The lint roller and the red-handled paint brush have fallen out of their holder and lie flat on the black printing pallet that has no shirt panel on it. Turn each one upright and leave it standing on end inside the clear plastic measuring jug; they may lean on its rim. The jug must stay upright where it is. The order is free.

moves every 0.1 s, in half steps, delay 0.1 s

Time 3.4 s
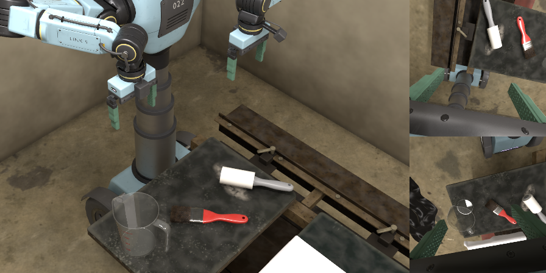C545 R468740510500600500567500574110e396682529 L540735557500600500433500426110e570698623

hold
R492514503
R479538510498498498500
R468562517496496496500
R464580521494494495500
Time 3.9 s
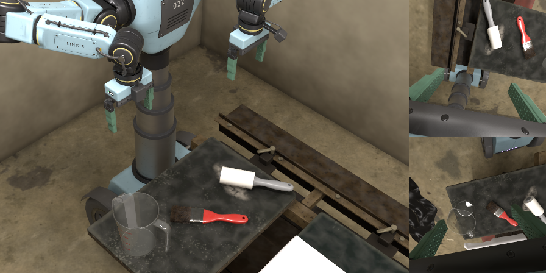C545 R465746512501600499566500575110e393686529 L540735557500600500433500426110e570698623

R472592526494492495500e456592498
R483600529492490495500e469550507
R496602526492488495500e486520505
R506600521492488495497e499528492
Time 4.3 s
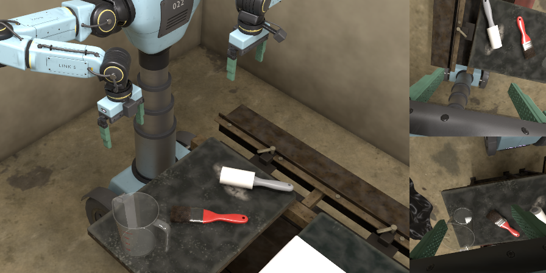C545 R460766517505600494561501579110e384703529 L540735557500600500433500426110e570698623

R523592512492486495500e510580475
R540578501492484495500
R553568495492486497495e536682479
R569560486494486499500e564678483
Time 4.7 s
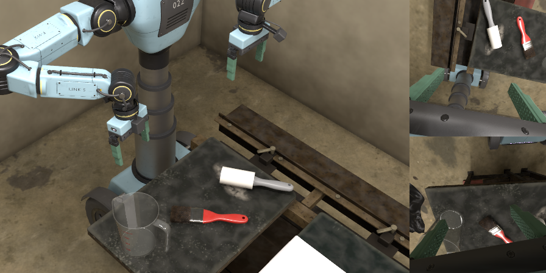C545 R466784519510599490553504585102e386720525 L540735557500600500433500426110e570698623

R588550479494482501494e592650484
R599540472494482503500e608614485
R603532469495482506494
R603520467497482506500
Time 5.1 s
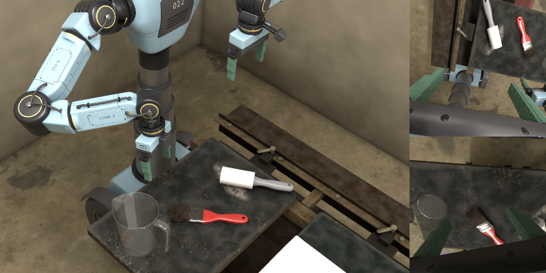C545 R485795514510599487542508591090e403752522 L540735557500600500433500426110e570698623

R603514467499484506494
R601512467499484506500
R597514466501484508495
R597512464503484510500
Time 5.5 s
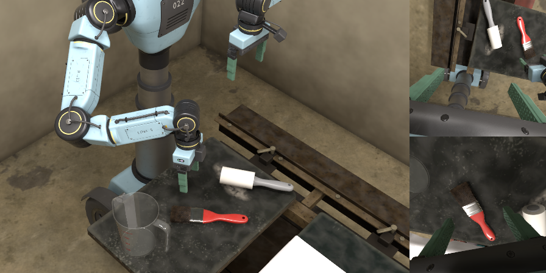C545 R510799507505599489528510596079e435762520 L540735557500600500433500426110e570698623

R597512464503484510496
R597510466505484510500
R593512468507484513500
R581514471509484515500
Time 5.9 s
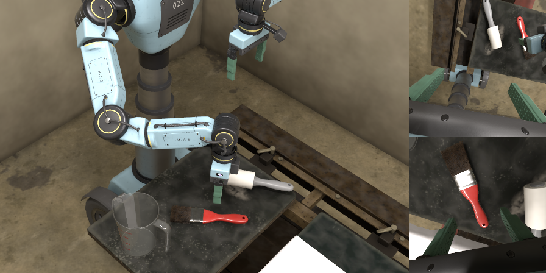C545 R529801501498600492517508598075e454759521 L540735557500600500433500426110e570698623

R565516473511486513500
R542518482511488513500
R521522488509490511503
R509516493505494506500
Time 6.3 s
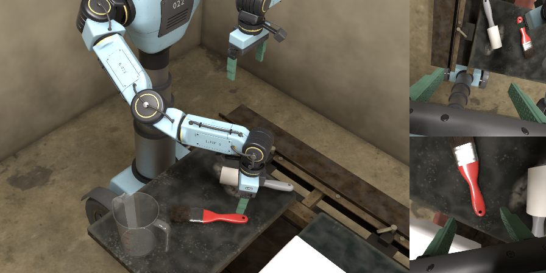C545 R541805497487599499506501600077e478750528 L540735557500600500433500426110e570698623

R502506496502498502496
hold
hold
hold
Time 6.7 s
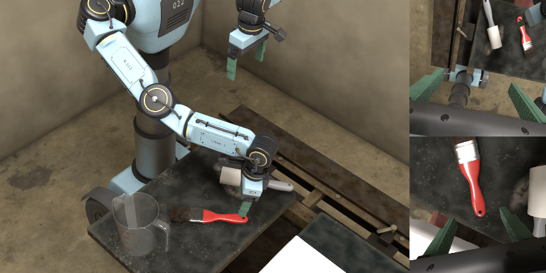C545 R542806496485599501504500600074e484747530 L540735557500600500433500426110e570698623

hold
R496522502
R494544501500500500485
R494560503
R496562504500500498481
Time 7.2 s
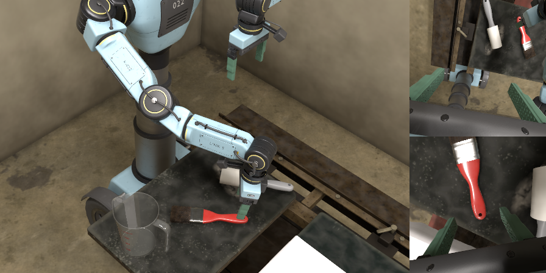C545 R541811497486599501504500600072e483749531 L540735557500600500433500426110e570698623

R498556502
R498548500
R500534498
R500526500
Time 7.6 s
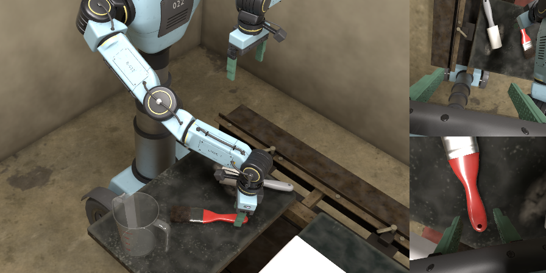C545 R540823497486599501504500600053e486752535 L540735557500600500433500426110e570698623

hold
R500504500
hold
R500502500500500502460
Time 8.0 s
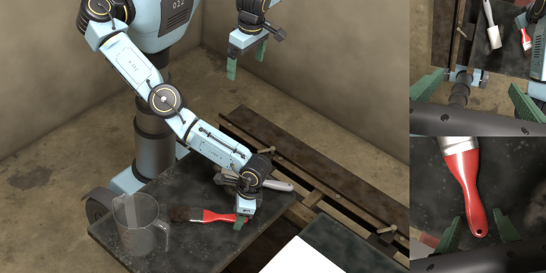C545 R540826497486599501504500600052e488751537 L540735557500600500433500426110e570698623

R500502500500500500460
R502502502500500500460
R500502500500500500469
hold
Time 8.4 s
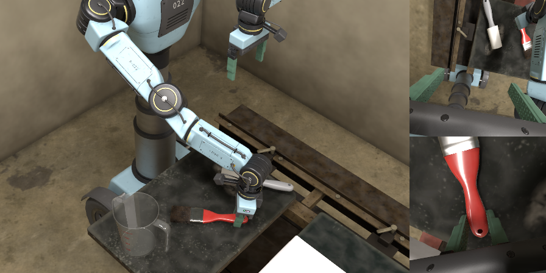C545 R540826497486599500504500600030e489751537 L540735557500600500433500426110e570698623

hold
hold
R500490500497502494500
R502476500495504488500
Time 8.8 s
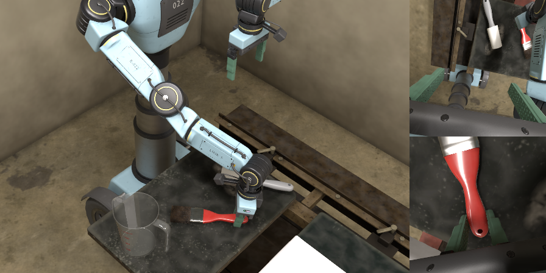C545 R541826497487599500504500600030e489751538 L540735557500600500433500426110e570698623

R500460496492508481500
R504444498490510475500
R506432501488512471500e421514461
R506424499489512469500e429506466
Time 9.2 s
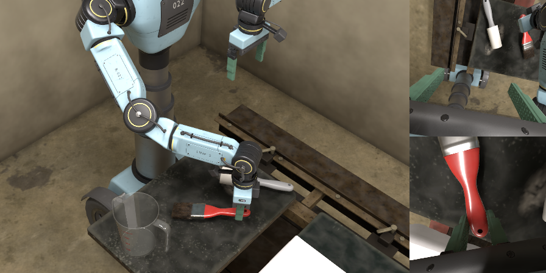C545 R541816497502600493511506599030e473758528 L540735557500600500433500426110e570698623

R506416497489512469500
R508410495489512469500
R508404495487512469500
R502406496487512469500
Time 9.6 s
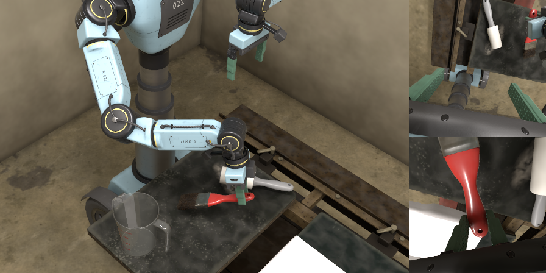C545 R543798496525595483522511597030e459759522 L540735557500600500433500426110e570698623

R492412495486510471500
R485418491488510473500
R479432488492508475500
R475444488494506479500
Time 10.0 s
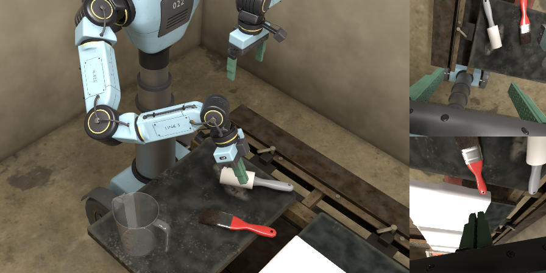C545 R541779494543586472533514593000e449758519 L540735557500600500433500426110e570698623

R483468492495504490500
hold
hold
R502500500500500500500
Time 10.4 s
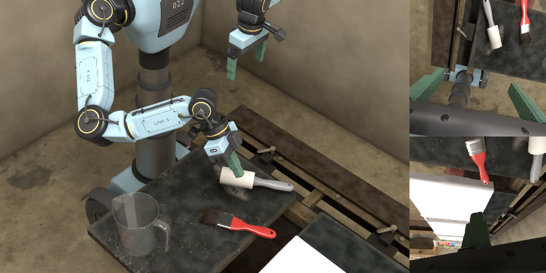C545 R538773493548582468536514592000e443758518 L540735557500600500433500426110e570698623

R498502500
R486516505500498498500
R469534509503498494514
R451550514503496490500
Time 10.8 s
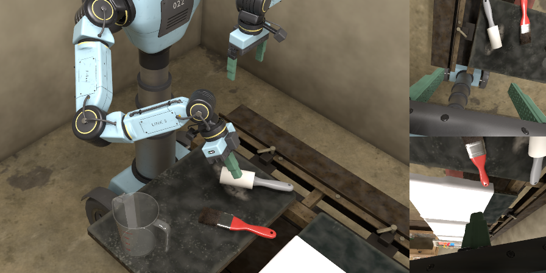C545 R535777494550581469535513593000e438760518 L540735557500600500433500426110e570698623

R438564517505494486540
R436576519505492484540
R440582517506490482540
R457578512506490482540e418502525
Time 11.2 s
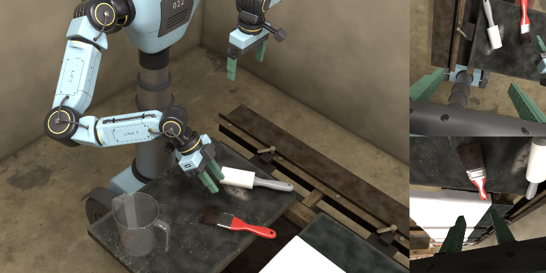C545 R523790497558577474532507594049e422763522 L540735557500600500433500426110e570698623

R475572508505492484532
R496562502503494490500
R506552497503496492500
R506532497
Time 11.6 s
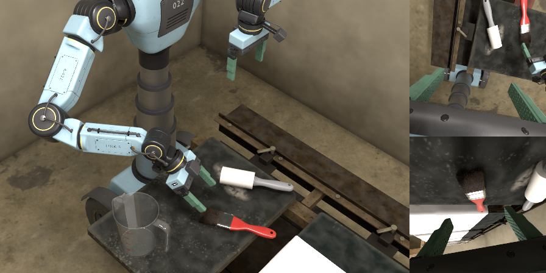C545 R519805498567571480527501596088e409765526 L540735557500600500433500426110e570698623

R502512500
hold
hold
R512520495500500500497
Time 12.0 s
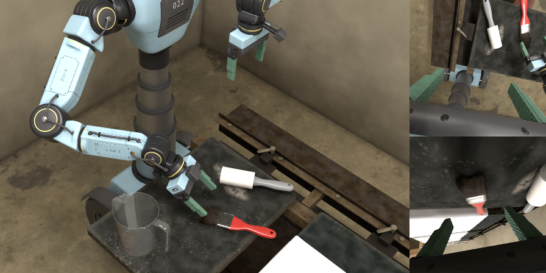C545 R520807498568571481527500596088e410767527 L540735557500600500433500426110e570698623

R525540490500500500485
R529552488
R529554490500502500493
R525548494
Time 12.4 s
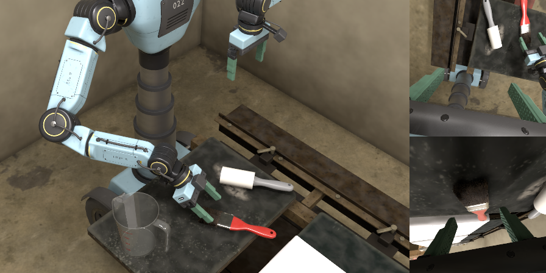C545 R525816496568571481527500596067e415771529 L540735557500600500433500426110e570698623

R522538496
R518528496
R514520497
R506510497
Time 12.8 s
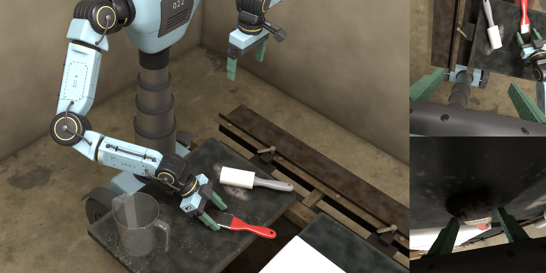C545 R529824495568571481527500596066e422775531 L540735557500600500433500426110e570698623

hold
R500500500
R500500500500500500460
R500500500500500500460
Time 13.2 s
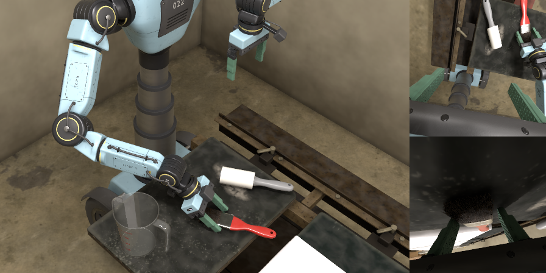C545 R530825495568571481527500596066e423775531 L540735557500600500433500426110e570698623

R500500500500500500460
R500500500500500500460
R500500500500500500490
R500500500500500500490
R500500500500500500490
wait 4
R500498500496494504500
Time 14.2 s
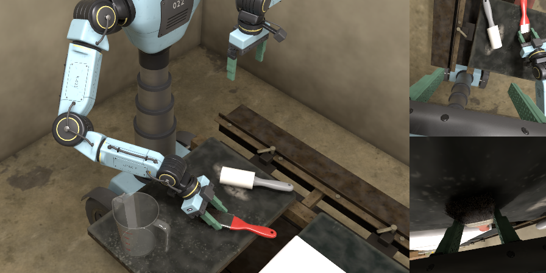C545 R530825495568571481527500596050e423775531 L540735557500600500433500426110e570698623

R500496500489488507500
R498492500485482509500
R498486500483478511500
R498482500481476512500
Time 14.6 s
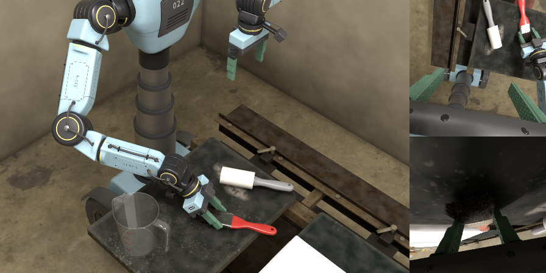C545 R530824495566572481517509598050e423774529 L540735557500600500433500426110e570698623

R498478500479476512500
R498476502479474512500
R498472500477474512500
R500472500477474512500
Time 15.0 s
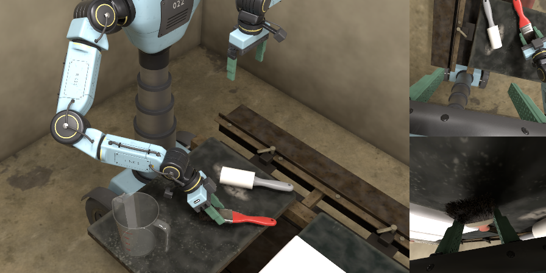C545 R529819495563576482497526597050e423769526 L540735557500600500433500426110e570698623

R502470498479474512500
R500464500479474512500
R496462500479474512500
R496460500479474512500
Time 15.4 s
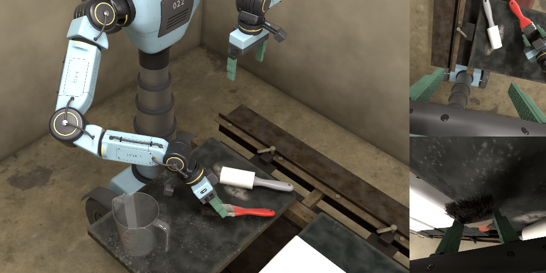C545 R529812495559578481476540588050e424764522 L540735557500600500433500426110e570698623

R498456498479474512500
R500456500477474512500
R496454500477474512500
R492454497479474512500
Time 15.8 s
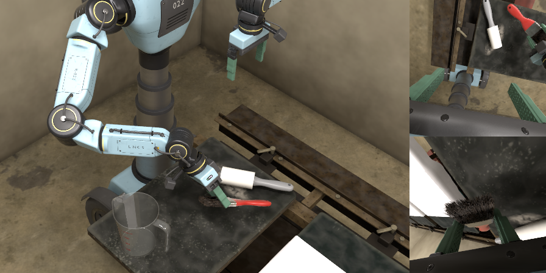C545 R529803495556580479456551574050e424759519 L540735557500600500433500426110e570698623

R489454493479476512500
R483452490479476512500
R479450490479474512500
R477450488479474512500
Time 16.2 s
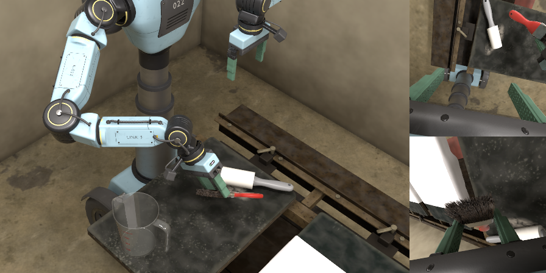C545 R525792493553581476438556555050e423753516 L540735557500600500433500426110e570698623

R477450486479474512500
R477454486479476512500
R477458490481478510500
R481464492485482509500
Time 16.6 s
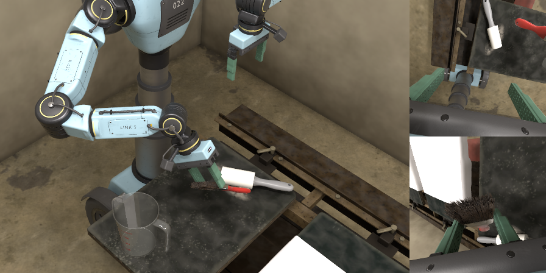C545 R520782491550582473425557533050e419746514 L540735557500600500433500426110e570698623

R485468493487486507500
R492480495492492503500
hold
R500500500
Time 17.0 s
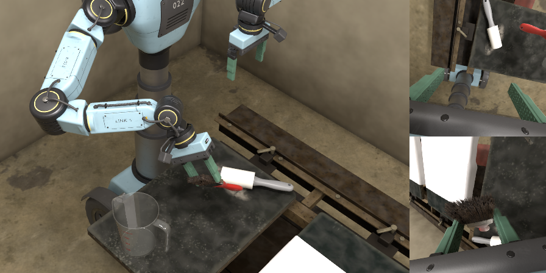C545 R518777489549582470420556521050e417742513 L540735557500600500433500426110e570698623

hold
R498498498500498500500
R490486495496492504500
R481472490489486507500
R473462486483482509500
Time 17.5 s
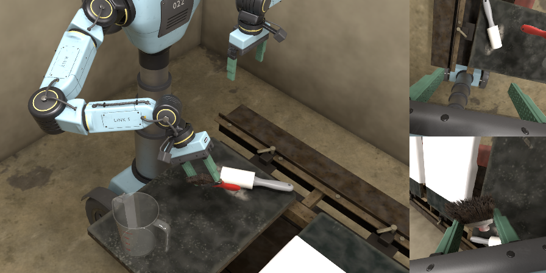C545 R516775489549582470418555517050e416741513 L540735557500600500433500426110e570698623

R467456483479476510500
R462450481479474512500
R458448480479474512500
R456450480479474512500
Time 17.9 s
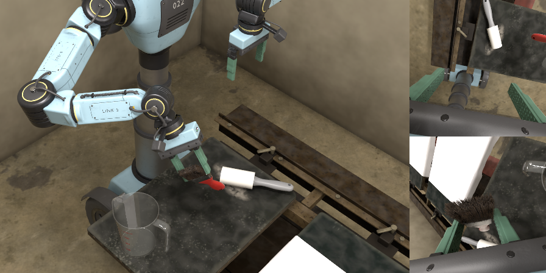C545 R509765485548581467413549494050e411736513 L540735557500600500433500426110e570698623

R456452480477472512500
R456454478479472512500
R456456476479474512500
R456460478479474512500
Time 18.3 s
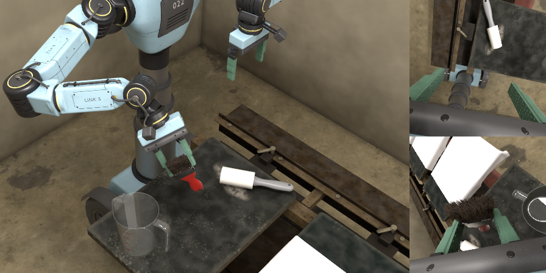C545 R499755480548580463413538469050e403729515 L540735557500600500433500426110e570698623

R456464480477474512500
R456468480477474512500
R456474480477474514500
R458480478479474512500
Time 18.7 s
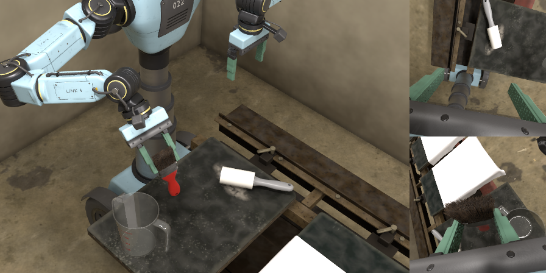C545 R490747476548577459418523447050e395724519 L540735557500600500433500426110e570698623

R462486479479474512500
R468490481481478510500
R473494486483482509500
R475498486487486507500
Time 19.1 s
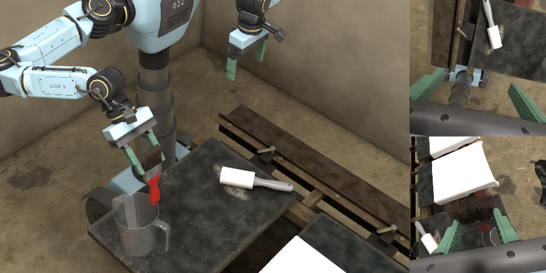C545 R482744471549575456428507431050e388720523 L540735557500600500433500426110e570698623

R477500486490488505500
R487500491
R494500497498498502500
R500500500
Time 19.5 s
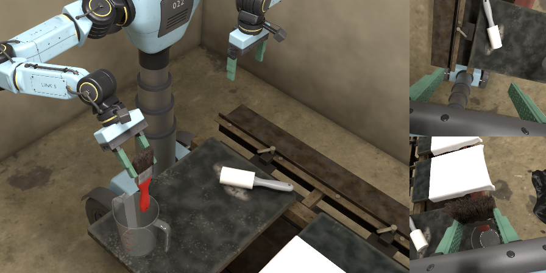C545 R478744469550574455433500426050e385718526 L540735557500600500433500426110e570698623

hold
R500502500
R502522496
R503546494502500500500
R502568496502502502500
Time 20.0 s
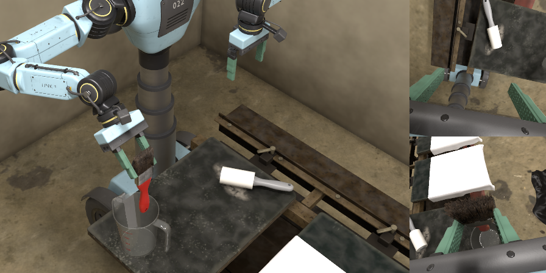C545 R478746469550574455433500426050e385718526 L540735557500600500433500426110e570698623

R502584500502502504500
R504594502502502504500
R504596500
R502588496502500502500
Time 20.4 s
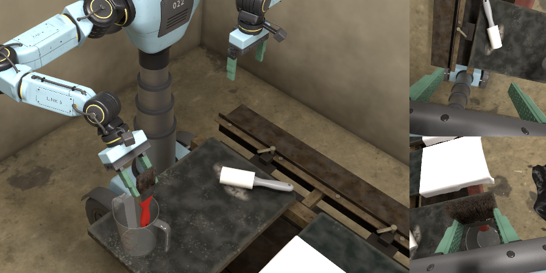C545 R479763468548576456432499426050e385720525 L540735557500600500433500426110e570698623

R500580496
R502564496502500502500
R500552496
R502540498
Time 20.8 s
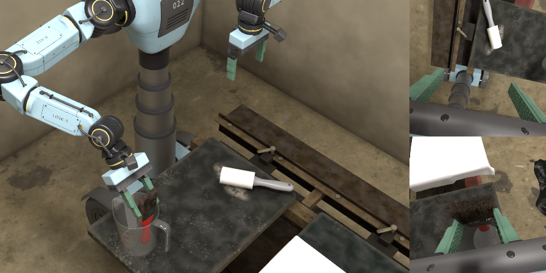C545 R480781467547577456432499426050e388724523 L540735557500600500433500426110e570698623

R500530500
R500514502
hold
R500502500502500502500
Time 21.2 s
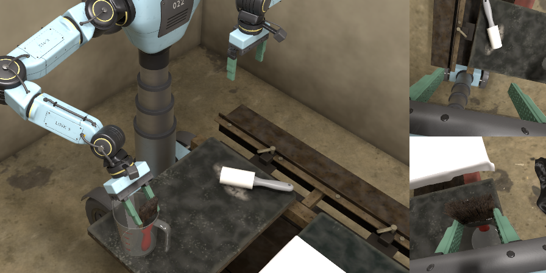C545 R480787467546577456432499426050e389726523 L540735557500600500433500426110e570698623

hold
hold
R500502502500500500518
hold
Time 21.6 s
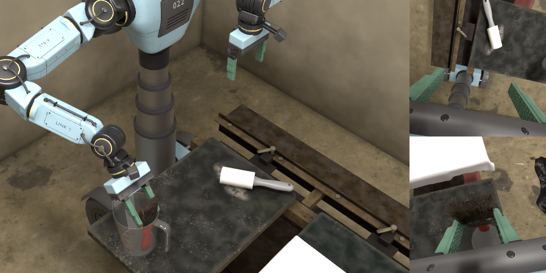C545 R480787467546578457432499427050e389726522 L540735557500600500433500426110e570698623

hold
hold
hold
hold
R495482512
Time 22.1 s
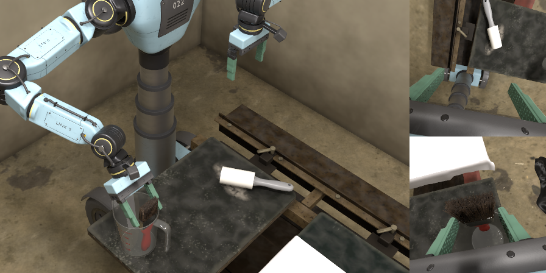C545 R480787467546578457432499427068e389726522 L540735557500600500433500426110e570698623

R490466527500498500500
R491460553498492498500
R499466578499486494500
R506488593497482494500
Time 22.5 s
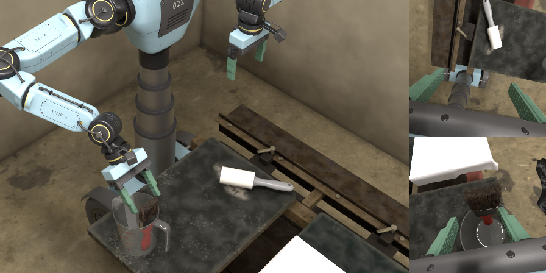C545 R478781476549577458435499424068e385721525 L540735557500600500433500426110e570698623

R513510600497482494505
R527524603499480492500
R542530600499480492508
R554536591497480492500
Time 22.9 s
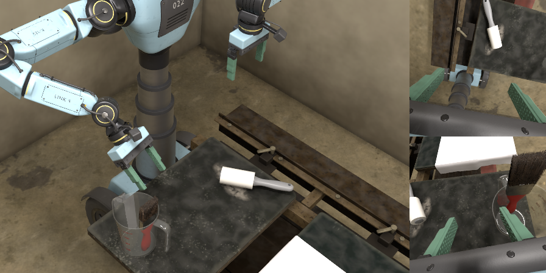C545 R482783497558573464446501416079e381716529 L540735557500600500433500426110e570698623

R567538584497480492507
R574542573497480494500
R579542567497482494505e559574467
R583542563499482494500
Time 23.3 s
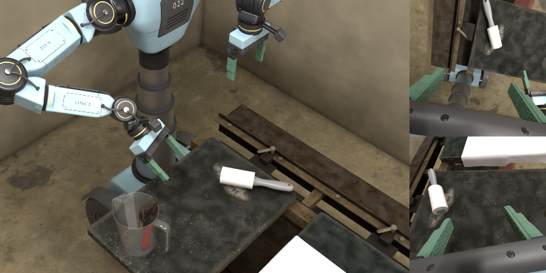C545 R497791514567569471459501409093e388728523 L540735557500600500433500426110e570698623

R585540562497482494500
R581540557497484494500
R578536547499484494500
R575532539499486494500
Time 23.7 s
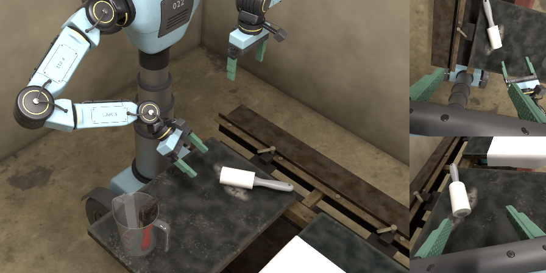C545 R515800527573565478471501404093e403744518 L540735557500600500433500426110e570698623

R569528532498488496504
R558524525498490496500
R547518516498492496497
R527512508
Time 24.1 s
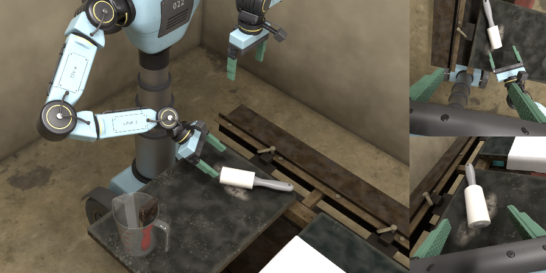C545 R529806534577562484479500402097e416755518 L540735557500600500433500426110e570698623

R510502503
hold
hold
R500500500
hold
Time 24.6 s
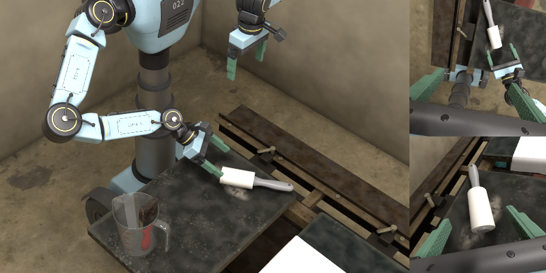C545 R531807534577561485480500402094e419757518 L540735557500600500433500426110e570698623

hold
R512518499500500500497
R524534496500500500485
R533546493
R535548493500500500494
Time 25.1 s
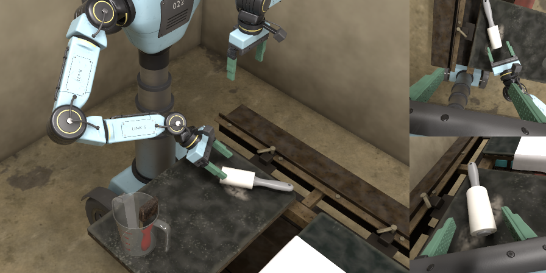C545 R535811534577561485480500402079e422759519 L540735557500600500433500426110e570698623

R531544495
R526536496
R520526496
R514518497
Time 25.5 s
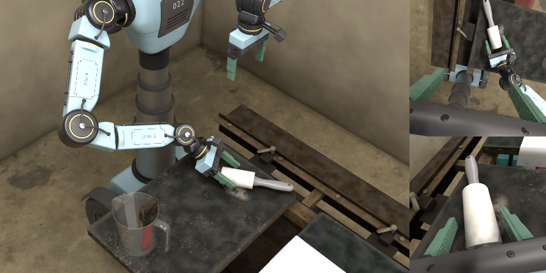C545 R541820533577561485481500402073e429765522 L540735557500600500433500426110e570698623

R506510499
hold
hold
R500500500500500500460
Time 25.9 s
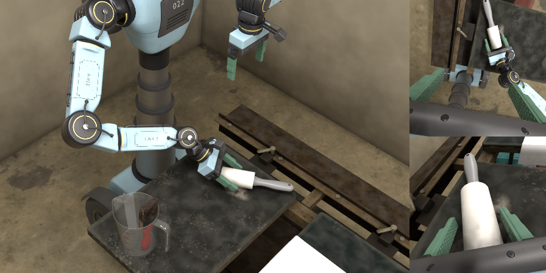C545 R542822533577561485481500402073e431766522 L540735557500600500433500426110e570698623

R500500500500500500460
R500500500500500500460
R500500500500500500460
R500500500500500500490
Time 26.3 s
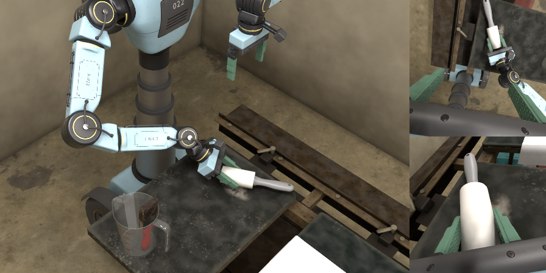C545 R542822532577561485480500402051e431766522 L540735557500600500433500426110e570698623

R500500500500500500490
R500500500500500500490
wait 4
R500496498506504501500
R498492498512510501500
R494486495518516502500
R490482495524520502500
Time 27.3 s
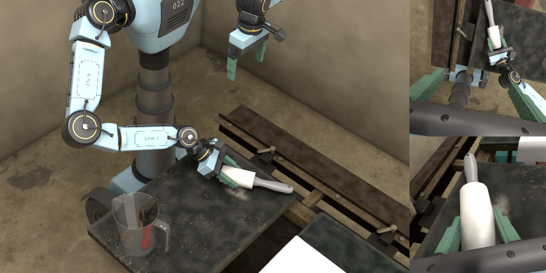C545 R542821532576563485476506403051e431766522 L540735557500600500433500426110e570698623

R489476493526524502500
R487470491526526502500
R483466492528524500500
R479462490528524500500
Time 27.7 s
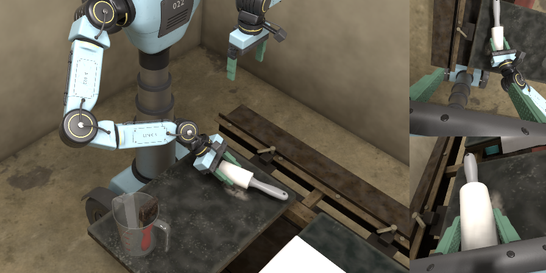C545 R539815530572568484457526414051e428763521 L540735557500600500433500426110e570698623

R475460488528526502500
R473456488528526502500
R471454483528524502500
R467450483528524502500
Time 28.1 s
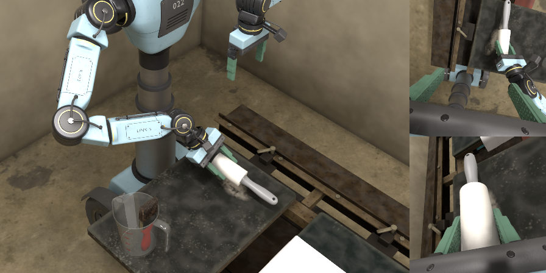C545 R534807528568572486443540428051e425760519 L540735557500600500433500426110e570698623

R463446483528524502500
R459444482528526502500
R457442482528526502500
R457444482528524502500
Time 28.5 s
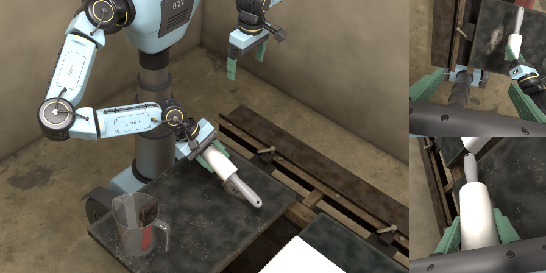C545 R525795524564576489430551450051e418752516 L540735557500600500433500426110e570698623

R460442478528524502500
R460438474528524500500
R460442474526522502500
R462448479522522502500
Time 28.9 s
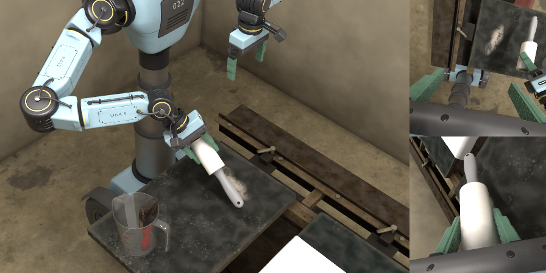C545 R515781519561579494422558478051e407740516 L540735557500600500433500426110e570698623

R467456483520518502500
R473464486516514501500
R485480491510508501500
hold
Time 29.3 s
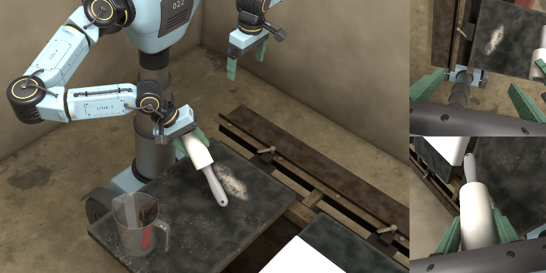C545 R510774516559580497420559493051e403736516 L540735557500600500433500426110e570698623

hold
R500500500
R496498500500502500500
R486484495506508501500
R473470488514512501500
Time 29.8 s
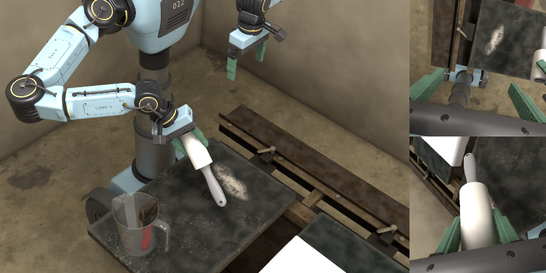C545 R509773515559580497420559495051e402735516 L540735557500600500433500426110e570698623

R462456481520518502500
R454446474524522502500
R450444470528524502500
R448444469528524500500
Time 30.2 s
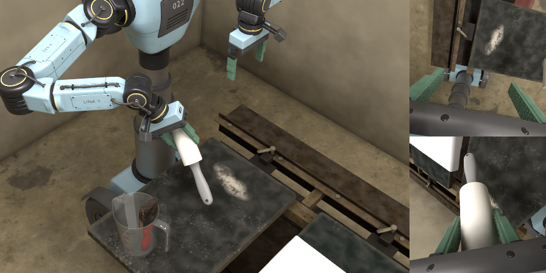C545 R502765512558581501419557513051e396729518 L540735557500600500433500426110e570698623

R447444467528524502500
R447446465528524502500
R449450465528524502500
R453454468528526502500
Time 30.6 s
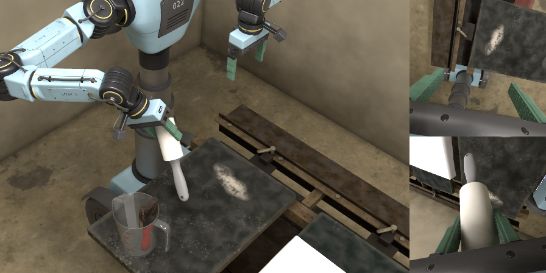C545 R490753504557581508423550539051e389722522 L540735557500600500433500426110e570698623

R455460468528526502500
R455466466528524502500
R457474464526524502500
R459482464526524502500
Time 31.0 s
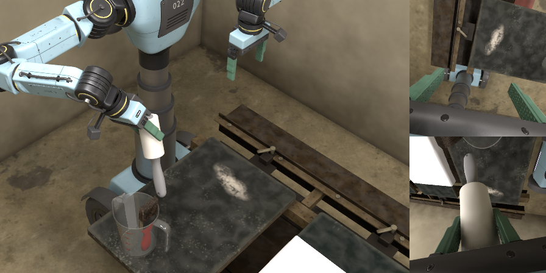C545 R480744497558580514432538562051e385718525 L540735557500600500433500426110e570698623

R463490463526524502500
R469496461526524502500
R475502462524522502500
R481504462520518502500
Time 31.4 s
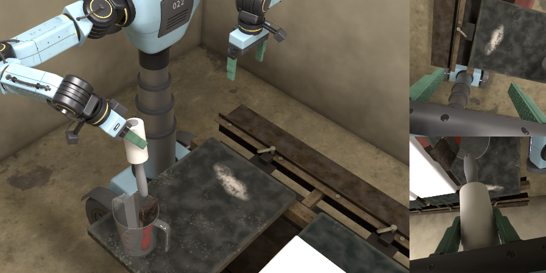C545 R472741489560578519444523580051e385718526 L540735557500600500433500426110e570698623

R487502465516514501500
R493500469512510501500
R496500480
hold
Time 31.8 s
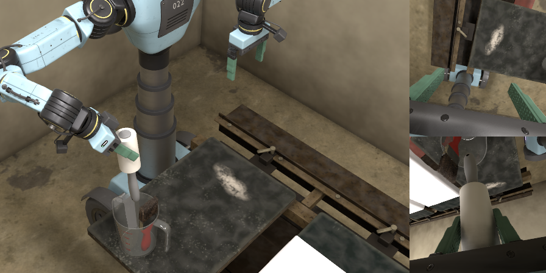C545 R469742481561576522453512588051e388720523 L540735557500600500433500426110e570698623

hold
hold
R498520498
R496544498498502498500
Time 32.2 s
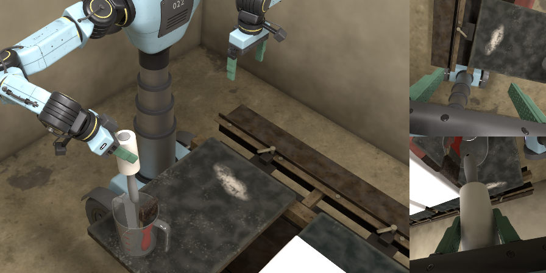C545 R469742481561576522454511588051e388721523 L540735557500600500433500426110e570698623

R494568499496502496500
R494584503496502496500
R494592503496502496500
R494592501496500496500
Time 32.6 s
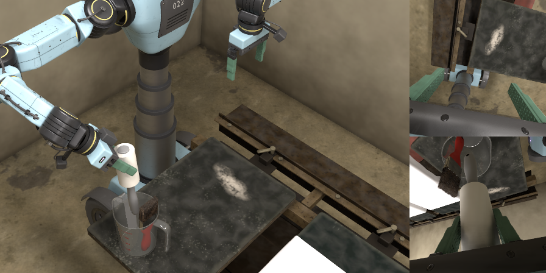C545 R468756481563575520455514588051e384719526 L540735557500600500433500426110e570698623

R498588502496500496500
R502582502496500496500
R500568502496500496500
R496554500496500498500
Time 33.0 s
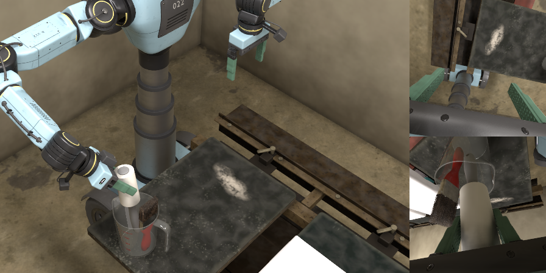C545 R468775481566573518456518588051e384719526 L540735557500600500433500426110e570698623

R498540500
R502528500
R502514500500500498500
R500504502
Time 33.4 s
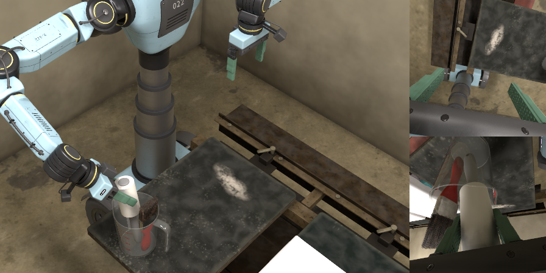C545 R468784481567573517456520588051e385721526 L540735557500600500433500426110e570698623

hold
hold
R500502500500500502523
hold
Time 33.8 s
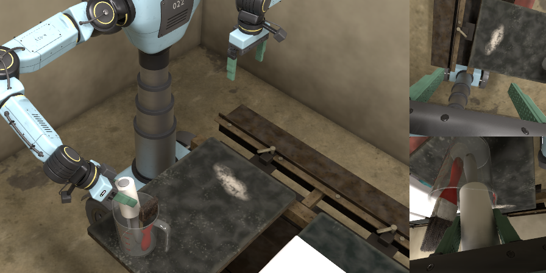C545 R468785481567572517456520588051e384721526 L540735557500600500433500426110e570698623

hold
hold
R498496500
R488484495
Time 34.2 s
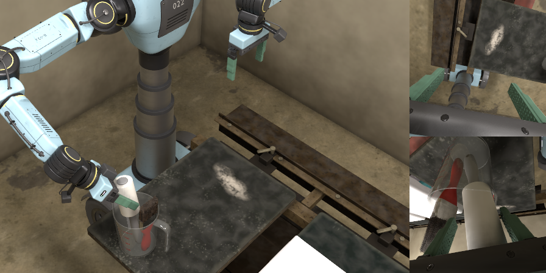C545 R467785481567572517456520588074e385721526 L540735557500600500433500426110e570698623

R475468492
R459450490
R451436490
R451428492
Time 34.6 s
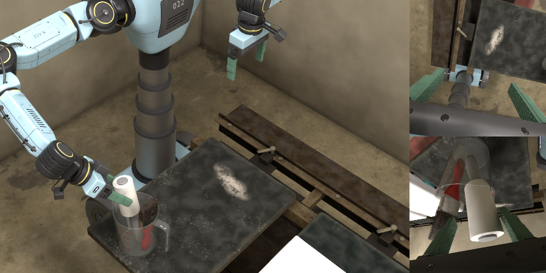C545 R462779480567572517456520588074e382717527 L540735557500600500433500426110e570698623

R455426492
R459432490
R465440491
R473452492
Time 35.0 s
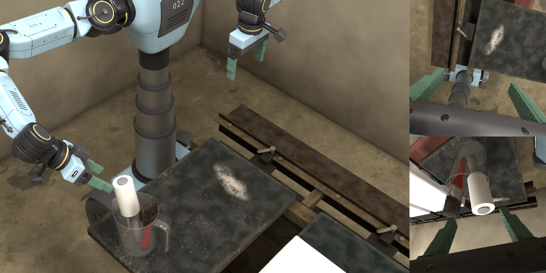C545 R452763478567572517456520588074e378711532 L540735557500600500433500426110e570698623

R478462494
R488480497
hold
hold
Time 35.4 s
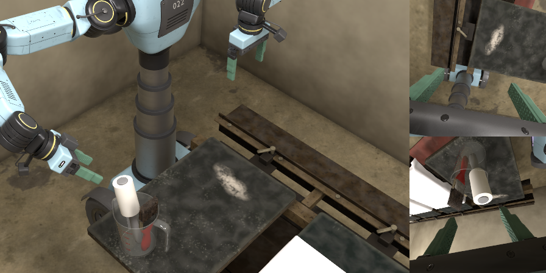C545 R448755476567572517456520588074e377709533 L540735557500600500433500426110e570698623

hold
hold
hold
hold
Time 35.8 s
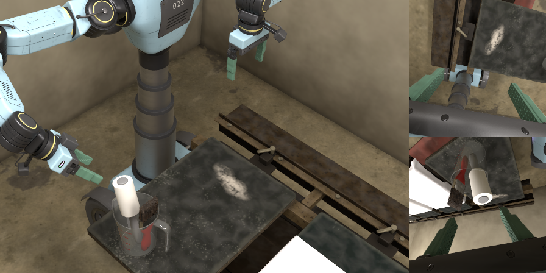C545 R448755476567572517456520588074e377709533 L540735557500600500433500426110e570698623

hold
hold
hold
hold
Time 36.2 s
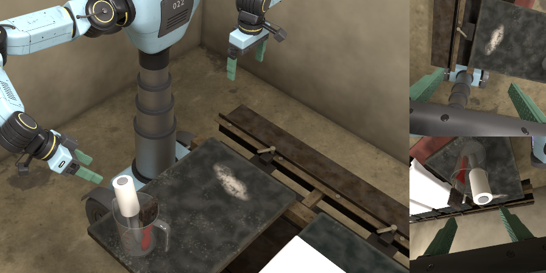C545 R448755476567572517456520588074e377709533 L540735557500600500433500426110e570698623

done
